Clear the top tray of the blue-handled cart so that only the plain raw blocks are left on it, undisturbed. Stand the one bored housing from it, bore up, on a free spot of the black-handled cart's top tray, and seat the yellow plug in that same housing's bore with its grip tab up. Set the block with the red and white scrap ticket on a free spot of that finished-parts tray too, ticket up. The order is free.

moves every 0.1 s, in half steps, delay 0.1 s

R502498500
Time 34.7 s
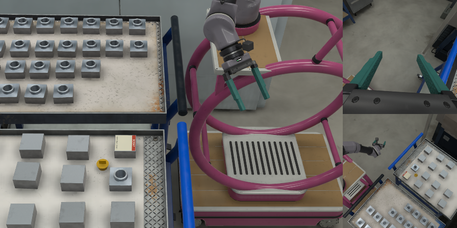C547 R581764507545561435417503445080e571651609

R480506495502502500500
R449520486502506502500
R419532476504512504500
R404536469506514504500
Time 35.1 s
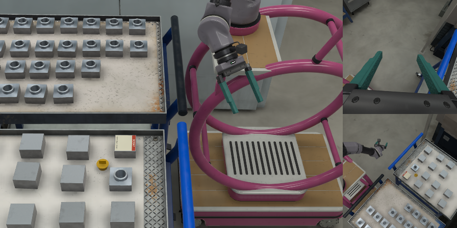C547 R574767505543562434415503447080e569652607

R398540469508516505500
R394540468508518507500
R398540469508518507500
R398540469510518505500
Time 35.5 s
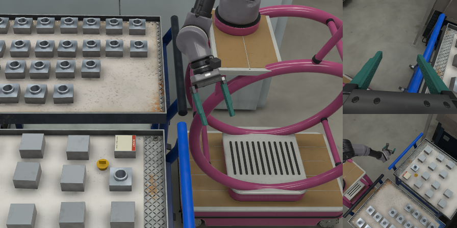C547 R550776497532568433409502459080e560660596

R396542471510520505500e479538454
R394542470510520507500
R396542469510520507500
R396542469510520505500
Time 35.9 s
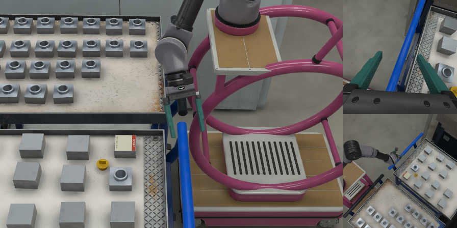C547 R530785492522573435405502470080e556667589

R396542469508520505500
R396540471508520505500
R398540471508518505500
R398538471510518503500
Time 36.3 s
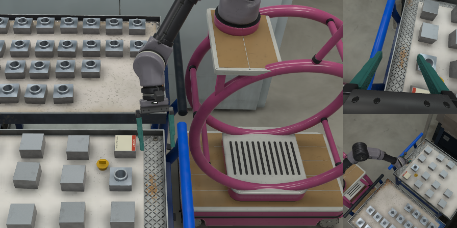C547 R508794485511577438401501484080e550678579

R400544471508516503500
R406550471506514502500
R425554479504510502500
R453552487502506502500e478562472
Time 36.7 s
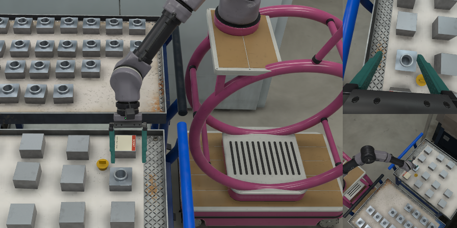C547 R487804479504581442400501495080e543693570

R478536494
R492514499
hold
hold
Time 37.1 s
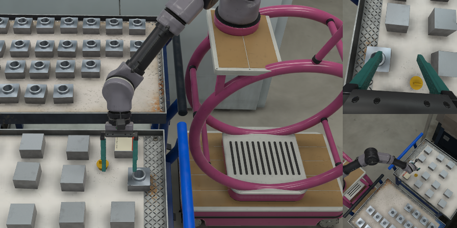C547 R482811477502581442400500496080e540702566

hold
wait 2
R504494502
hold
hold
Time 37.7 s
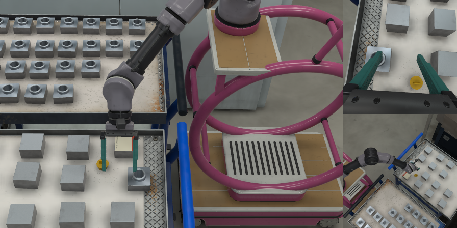C547 R483810477502581442400500496080e540702566

hold
R530502502
R558506502
R570508501
R560512502
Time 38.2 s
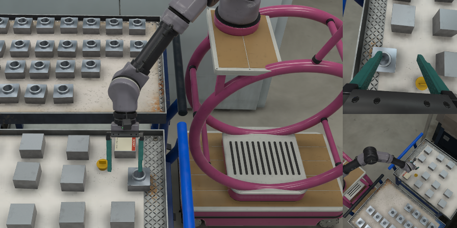C547 R488811477502581442400500496080e543699566

R542522503
R522534502
R508544501
R502546502
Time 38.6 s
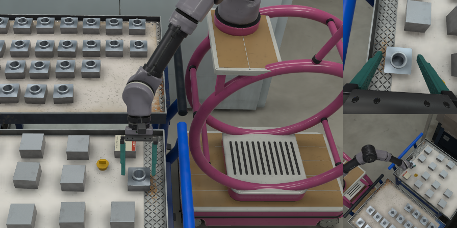C547 R497816478502581442400500496080e545698566

R500538502
R502528502
R502512500
R502502502
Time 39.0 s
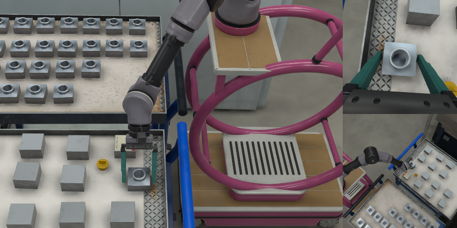C547 R497825478502581442400500496080e542704564

R502498502
R502498502500500500460
R502498502500500500460
R502496502500500500460
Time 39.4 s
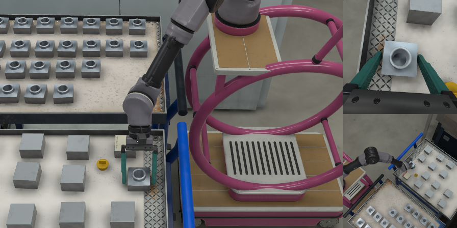C547 R497826478502581442400500496080e542704564

R502496500500500500460
R502494500500500500490
R502484500500500500490
R502468500500500500490
R502444500
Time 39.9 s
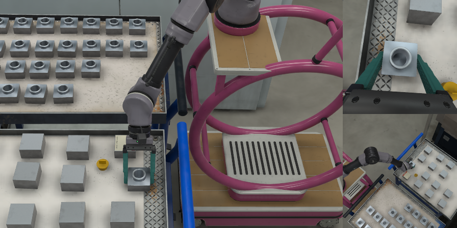C547 R497826478502582442400500496069e542704564

R502426502
R502418504e525458514
R500426504
R502452502
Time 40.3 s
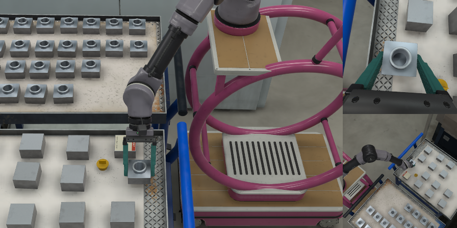C547 R498814478502582442400500496069e546697566

R500476502
hold
hold
R486490533498512500500
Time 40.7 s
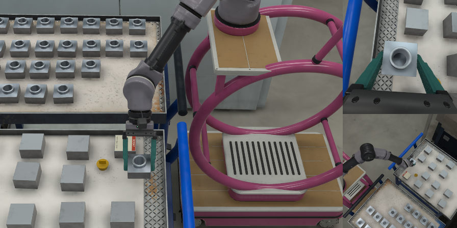C547 R497809477502582442400500496069e548694567

R471488564498524500500
R460488585498532500500
R464488584500536500500
R462492582500538500500e506468523
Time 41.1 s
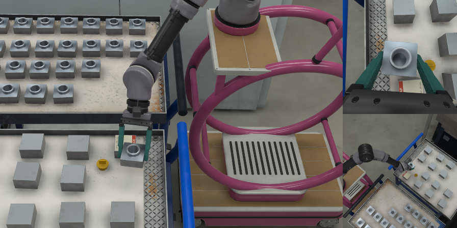C547 R491809490492581442401500514069e547689572

R464488580500538500500
R464490578500538500500
R467488576500538500500
R469490572500536500500
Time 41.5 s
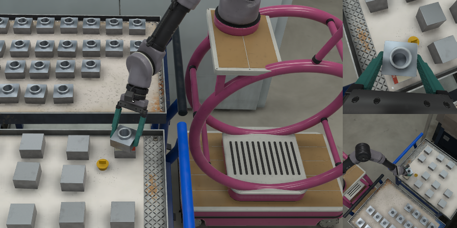C547 R483808506477581447409501541069e548682576

R469488570500536500500
R469490570500538500500
R469490570500538500500
R469488570500538502500
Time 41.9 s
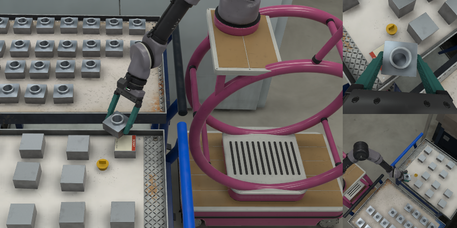C547 R475808522462582457425501567069e553679577

R469488570500538502500
R471490572500538500500
R469490572500538500500
R469490574500538502500
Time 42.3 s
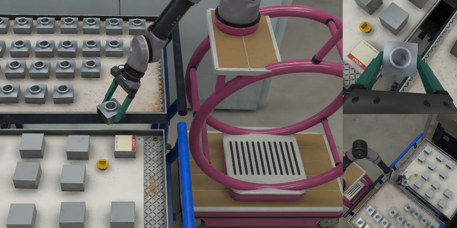C547 R469807535453582467444501583069e555679576

R469490574500536502500
R468490578500536500500
R466488582500538500500
R466488586500538500500
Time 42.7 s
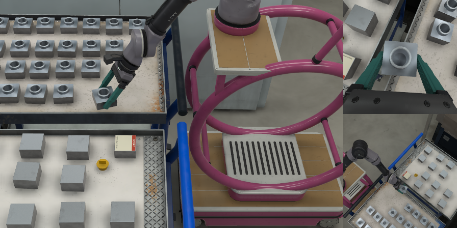C547 R462807550446582481468500595069e555679576

R464492588500536502500
R464508588500530502500
R470528580500520502500
R480548557500510500500
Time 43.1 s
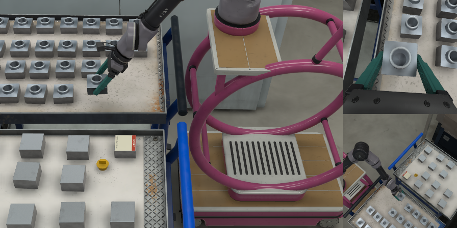C547 R454809568443582495491501600069e551680577

R492558528500504500500
R501554508
R504544502
R504530500
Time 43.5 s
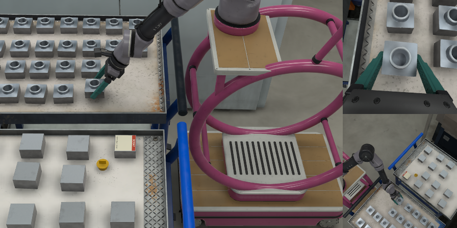C547 R451822574443582496495501600069e547692569

R502522502500500502514
R504508502
R504502500
hold
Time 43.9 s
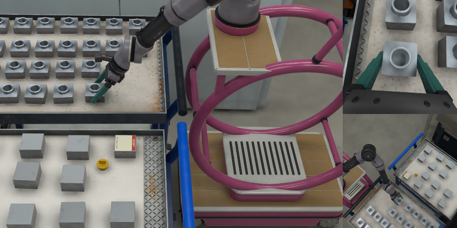C547 R451826574442581496495501600069e548698565

hold
hold
hold
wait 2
R502462500
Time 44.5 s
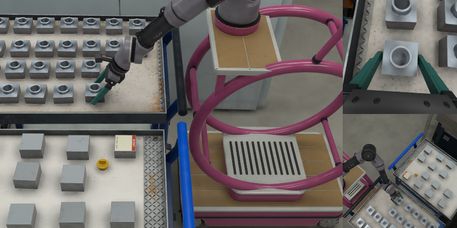C547 R451826574442581496494501600080e548699564

R504426496
R511404481
R523410462
R537436432500502498500
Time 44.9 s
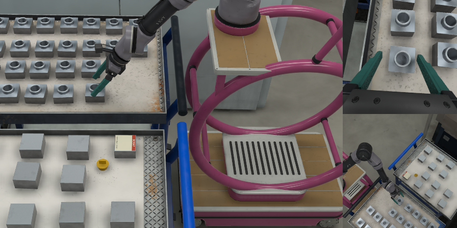C547 R453812571442581496494501600080e550687572

R548468409
R553490397502502498500
R553496395500500496500
R551496397500502496500
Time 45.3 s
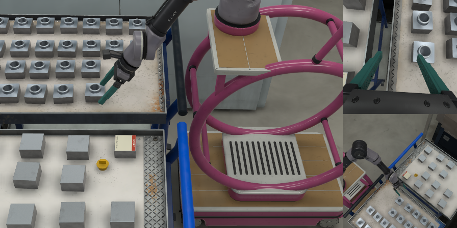C547 R462806552443582497495500600080e555678577

R551494397e498506496
R555496396500502498500e497510492
R551498397e491516489
R553504397500500498500e491524481
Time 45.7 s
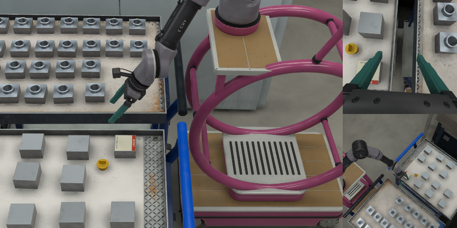C547 R474806527445583498497500600080e554680575

R549510405500500498500e490532477
R535526430e488536475
R521536457
R509526481
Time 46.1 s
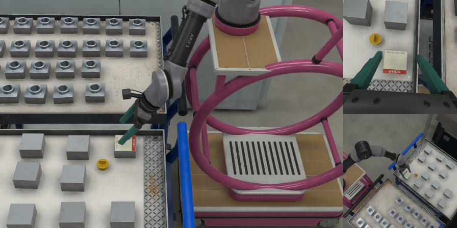C547 R481810513446584499497499600080e553685572

R506508494498500500500
hold
R502496502
hold
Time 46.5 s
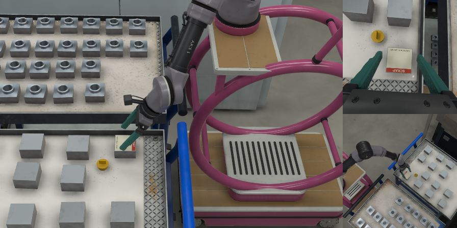C547 R482812511446584498497500600080e552688569

hold
R500498502
hold
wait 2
R500522502500498500500
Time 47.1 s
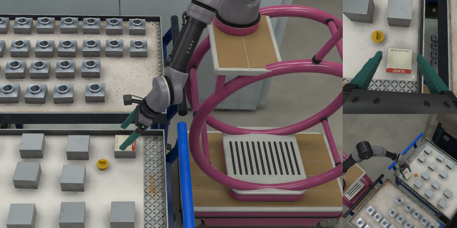C547 R482812511446584498497500600080e552688569

R500544502
R500554502
R502544502
R502536504
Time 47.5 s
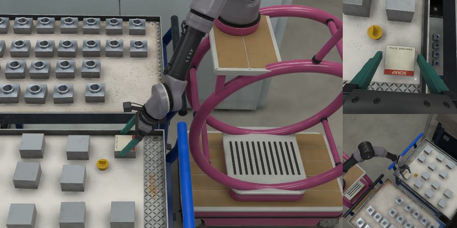C547 R482821511446584498497500600080e552693566

R502524502
R502512502
hold
hold
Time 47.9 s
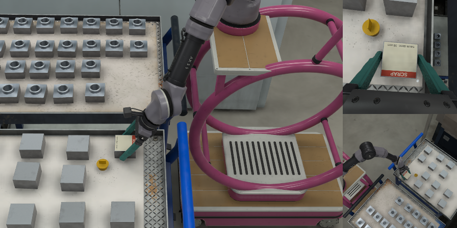C547 R482826511446584498497500600080e552697564

R502496500500500500460
R502496500500500500460
R500498502500500500460
R500498502
R500498502500500500490
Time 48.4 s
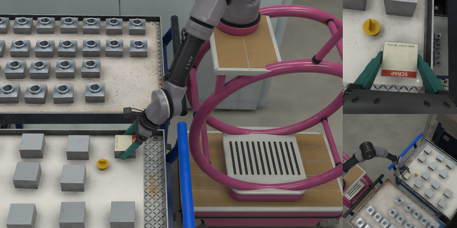C547 R482826511446584498497500600068e552697564

R502498502500500500490
R502496502500500500490
R500486502
R500470502
R502444500
R502424500
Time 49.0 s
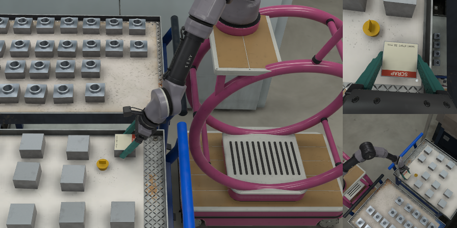C547 R482823511446584498497500600069e552696564

R506416500
R504424502
R504448500
hold
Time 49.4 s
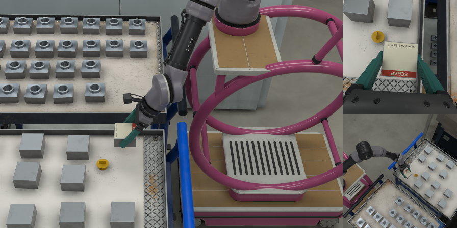C547 R482810511446584498496500600069e551687571

hold
hold
R502488534
R499486568
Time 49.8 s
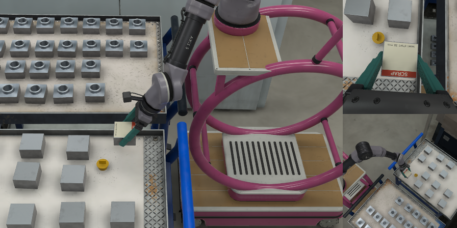C547 R482809511446584498496500600069e551686571

R497482598500498502500
R499482606
R498484610
R498484608500500500500e529468520
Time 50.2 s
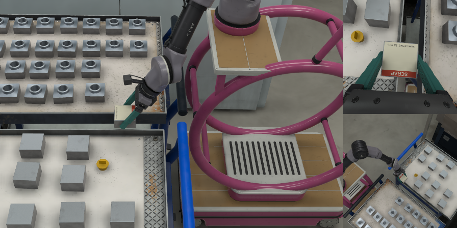C547 R481808531446584497495500600069e554678577

R496484610e535474513
R496484610e540482505
R496486612502498502500e551496490
R498492610e571520463
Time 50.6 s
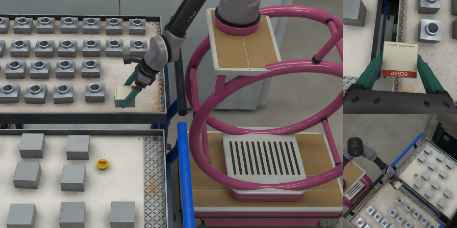C547 R479807554446584497495501600069e561673580

R499510600e579562429
R500526584
R498542554
R500550528500502502500
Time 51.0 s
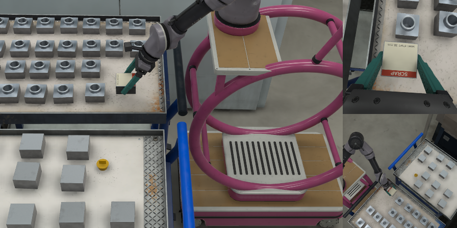C547 R478812573446584497494500600069e576684567

R501550508
R504540504
R504526502
R502520502500500500514
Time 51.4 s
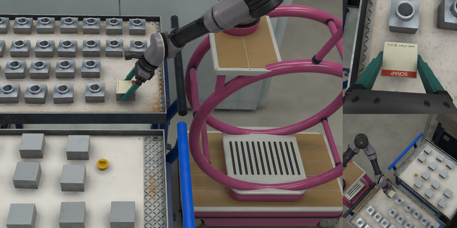C547 R478824574446584497494500600069e579701556

R502508500
R504498502
hold
hold
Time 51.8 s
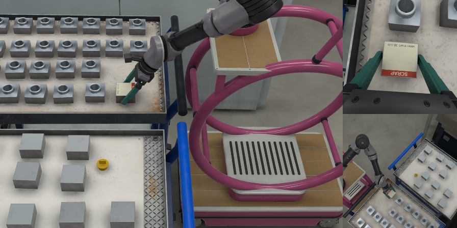C547 R478826575446584497494500600080e579705554

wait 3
R502500500
R504500500
hold
hold
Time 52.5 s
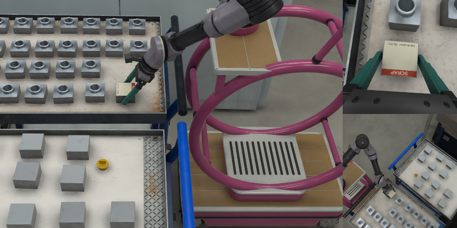C547 R478826574446584497494500600080e579705554

hold
R500468500
R500436498
R499414488
R498412474500500500492
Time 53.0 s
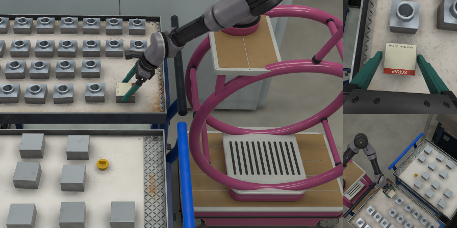C547 R478820574446584497494500600080e579697558

R492436445
R486462419500500500483
R483478401e384440586
R483482397500500502491e404474555
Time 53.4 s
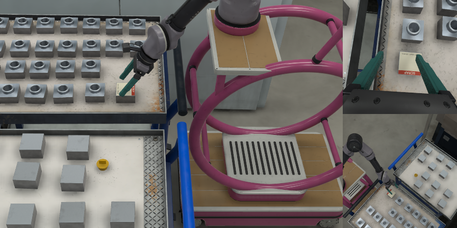C547 R476806561446584497494500600063e561672581

R489492397e432506519
R487494395500498500491e450520500
R485496397e459530487
R483496397498498500491e463538479
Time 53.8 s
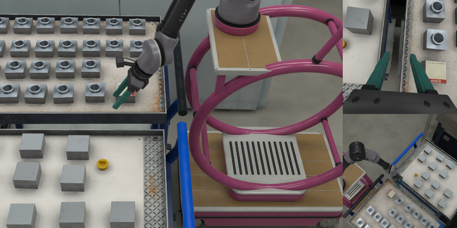C547 R473805541445584497494500600045e551673583

R483496397e470542474
R485496395500498500492
R487498397
R487498397
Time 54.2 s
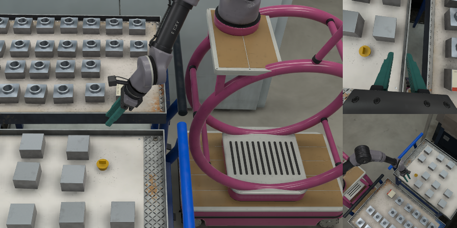C547 R469804519446584497493500600028e543682578

R487504401
R487512407498498502500e470572468
R491526431e472564474
R495534460
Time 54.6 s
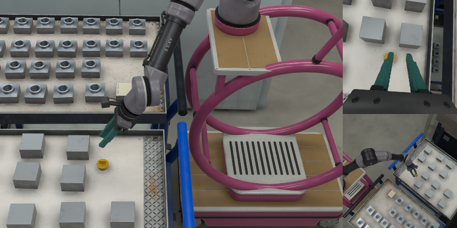C547 R466806498446584497493499600028e538696571

R501524482
hold
hold
hold
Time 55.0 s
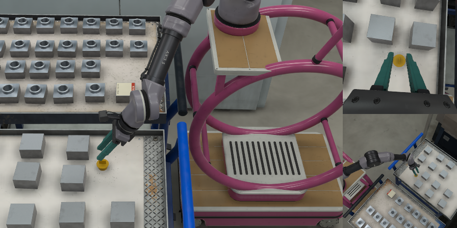C547 R465811493445584496492500600028e536703568

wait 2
R500496502
R500494504
hold
R502496502
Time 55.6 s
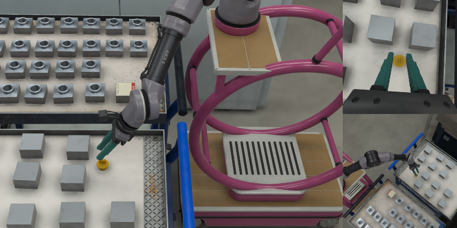C547 R465810493445584496492500600028e535703568

hold
hold
R504518502500504500500
R506538502500508500500
R504546502
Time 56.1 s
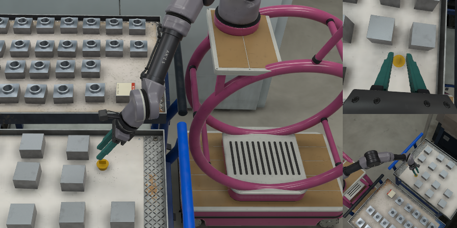C547 R465812493445584496493500600028e535704568

R502536502
R502528502
R504520502
hold
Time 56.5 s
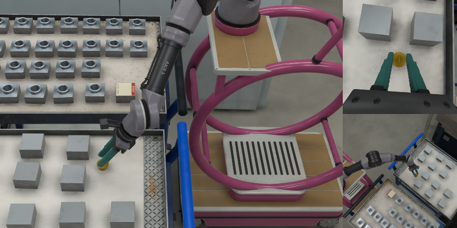C547 R466821493445584498496500600028e535709565

R502500502
hold
R502498502500500500472
hold
hold
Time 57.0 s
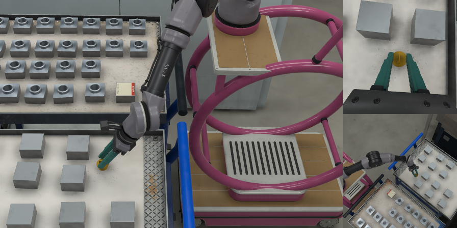C547 R466822493445584498496500600028e535710565

hold
hold
hold
R502490500
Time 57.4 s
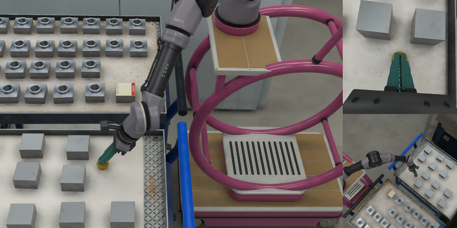C547 R466822493445584498496500600001e535710565

R502478500
R502460502
R502442502
R502434502
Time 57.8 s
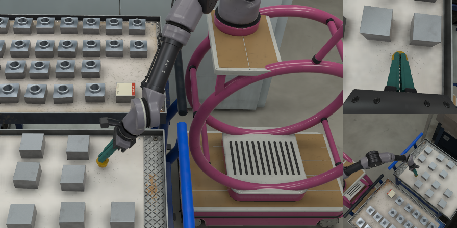C547 R466817493445584498496500600001e535708566

R502436502
R502452504
R502474502
hold
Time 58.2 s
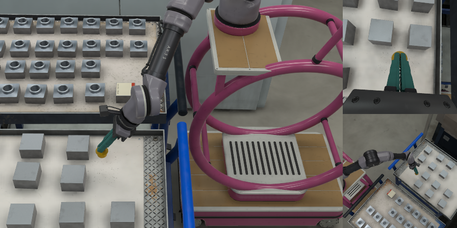C547 R466806493445584498496500600001e536701569

hold
R486496527500490502500
R468494556500478504500
R456492577498470504500
R460492579498466504500
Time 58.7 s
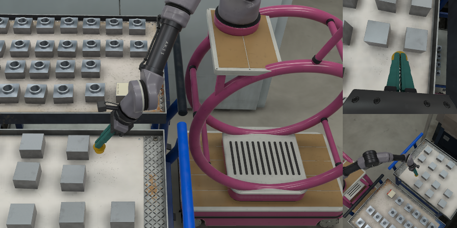C547 R463805499444583494489500599001e534696573

R464492582498464506500
R472492578498464506500
R479494571500466504500
R482494559500470504500e511472519
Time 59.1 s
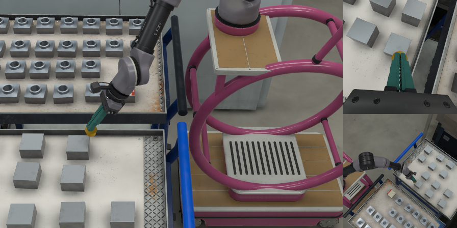C547 R455805515445581478464500593001e532685583

R490502553500476502500e539488485
R499508548500482498500e578512441
R498496534498484500500e589524426
R496486524498486504500
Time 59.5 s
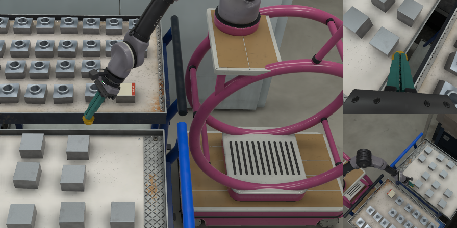C547 R452805527449580469447500585001e541682580

R492488526498488504500
R494494530498488504500
R495496544498480504500
R500496562498472504500
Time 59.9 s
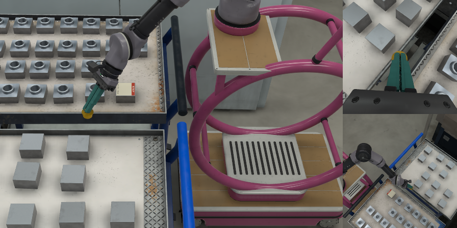C547 R451804532451579462439500580001e548685574

R500494584496466504500
R507492595496464504500
R509492603496468502500
R511494605498476502500
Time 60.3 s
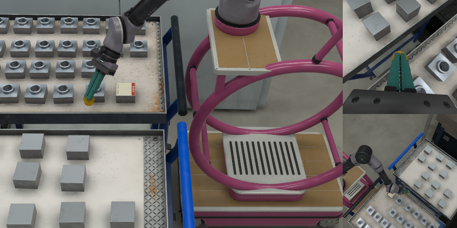C547 R451803548458576450423500564001e543683578

R509502601498486500500e455488541
R508512589e462500527
R505524565500498500500
R504530534
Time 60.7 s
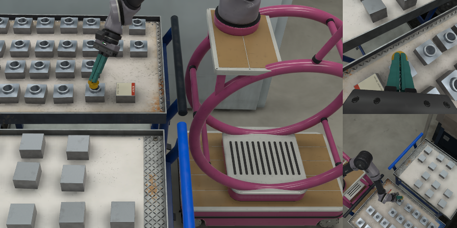C547 R453804569464575445416500555001e534680587

R503524512
R502510504
hold
hold
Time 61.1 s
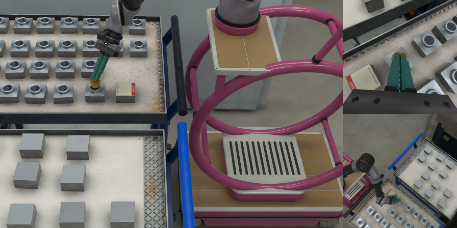C547 R453809573464575445416500554001e530683586

hold
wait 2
R502498496
hold
hold
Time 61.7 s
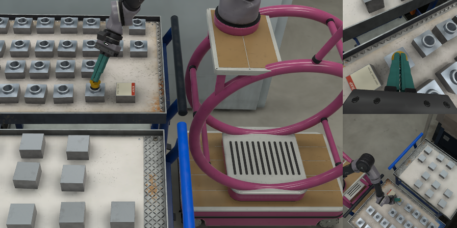C547 R453809573464575445416500554001e530683586

R502498500
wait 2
R500498502
R498500504
R500504504
R502506502
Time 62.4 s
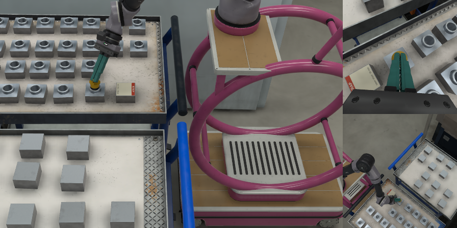C547 R453809573464575445416500554001e530683586

R504506502502500498500
R504504504504500496500
R504504500511500493500
R502506498515500491500
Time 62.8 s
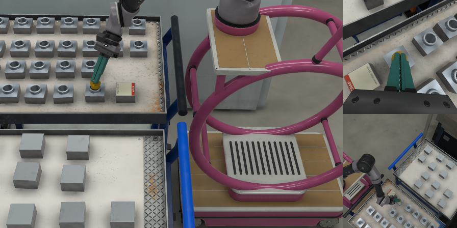C547 R453811574465577446416500554001e529684586

R500508496515500491500
R500508496511500493500
R500502498506500496500
hold
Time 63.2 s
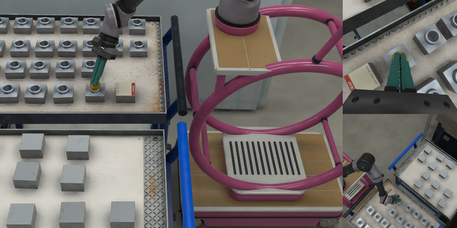C547 R453813573470583454416500554001e531684585

R502498500
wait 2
R502504500
R502510500
R502512500
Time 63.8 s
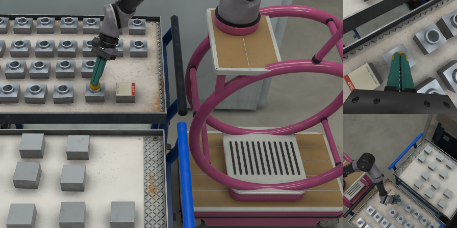C547 R453813573470584454416500554001e531685584

R502512500
R502518500
R502522500
R502526500
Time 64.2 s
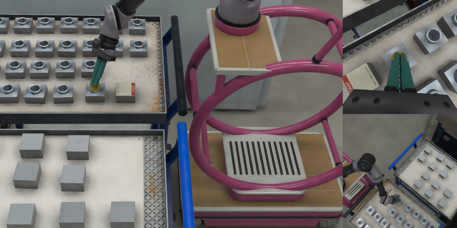C547 R453814573470583453416500554001e530686584

R502530500
R504532500
R504534500
R504534500
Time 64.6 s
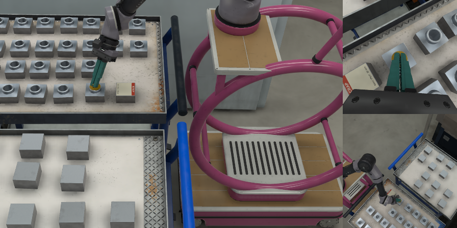C547 R453815573469582452416500554001e529686584

R502536500
hold
R502538500
hold
hold
hold
R502538500
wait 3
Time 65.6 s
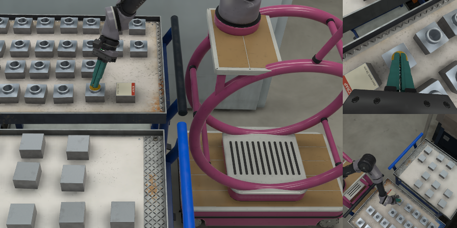C547 R453815573469582452416500554001e529687584

R502538500
hold
hold
R502518500
R502500500506500496529
R502496500
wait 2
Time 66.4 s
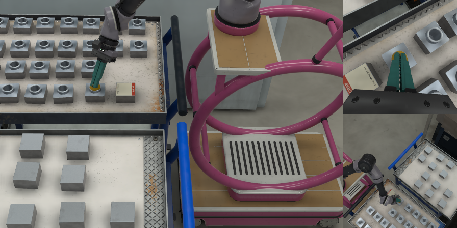C547 R453815573470584454416500554001e529686584

hold
R502498500500500500500
R502492500
R502468502
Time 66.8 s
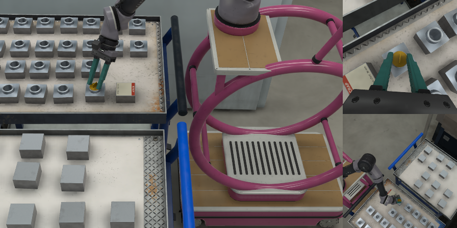C547 R453815573470584454416500554030e530686584

R504440504500500500520
R511418515496500504500
R518410525492500505519
R525414538490500505500e536434553
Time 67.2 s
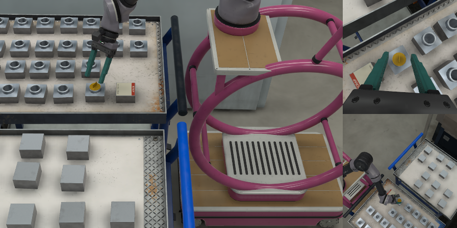C547 R453805574470583453416500554050e534678589

R527424544492500505511
R527438538494498506500
R520452527494500504500
R511474515
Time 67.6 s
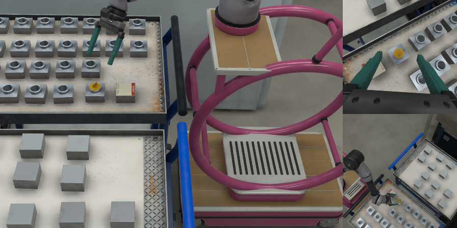C547 R459789582466578448416500554080e541665600

R506490506
hold
hold
hold
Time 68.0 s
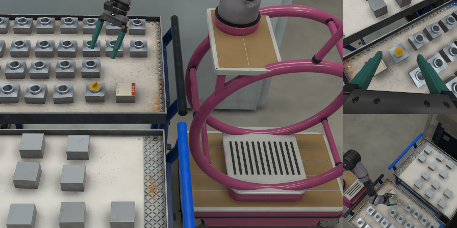C547 R460786584466577447416500555080e543662603

hold
hold
hold
hold
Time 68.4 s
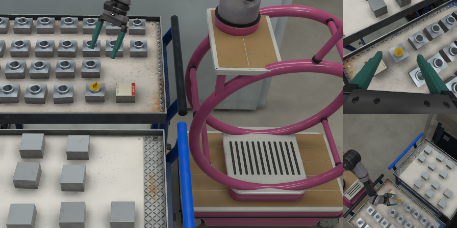C547 R460786584466577447416500555080e543662603

hold
hold
hold
hold
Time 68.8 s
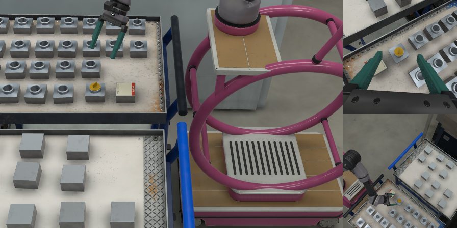C547 R460786584466578447416500555080e543662603

done
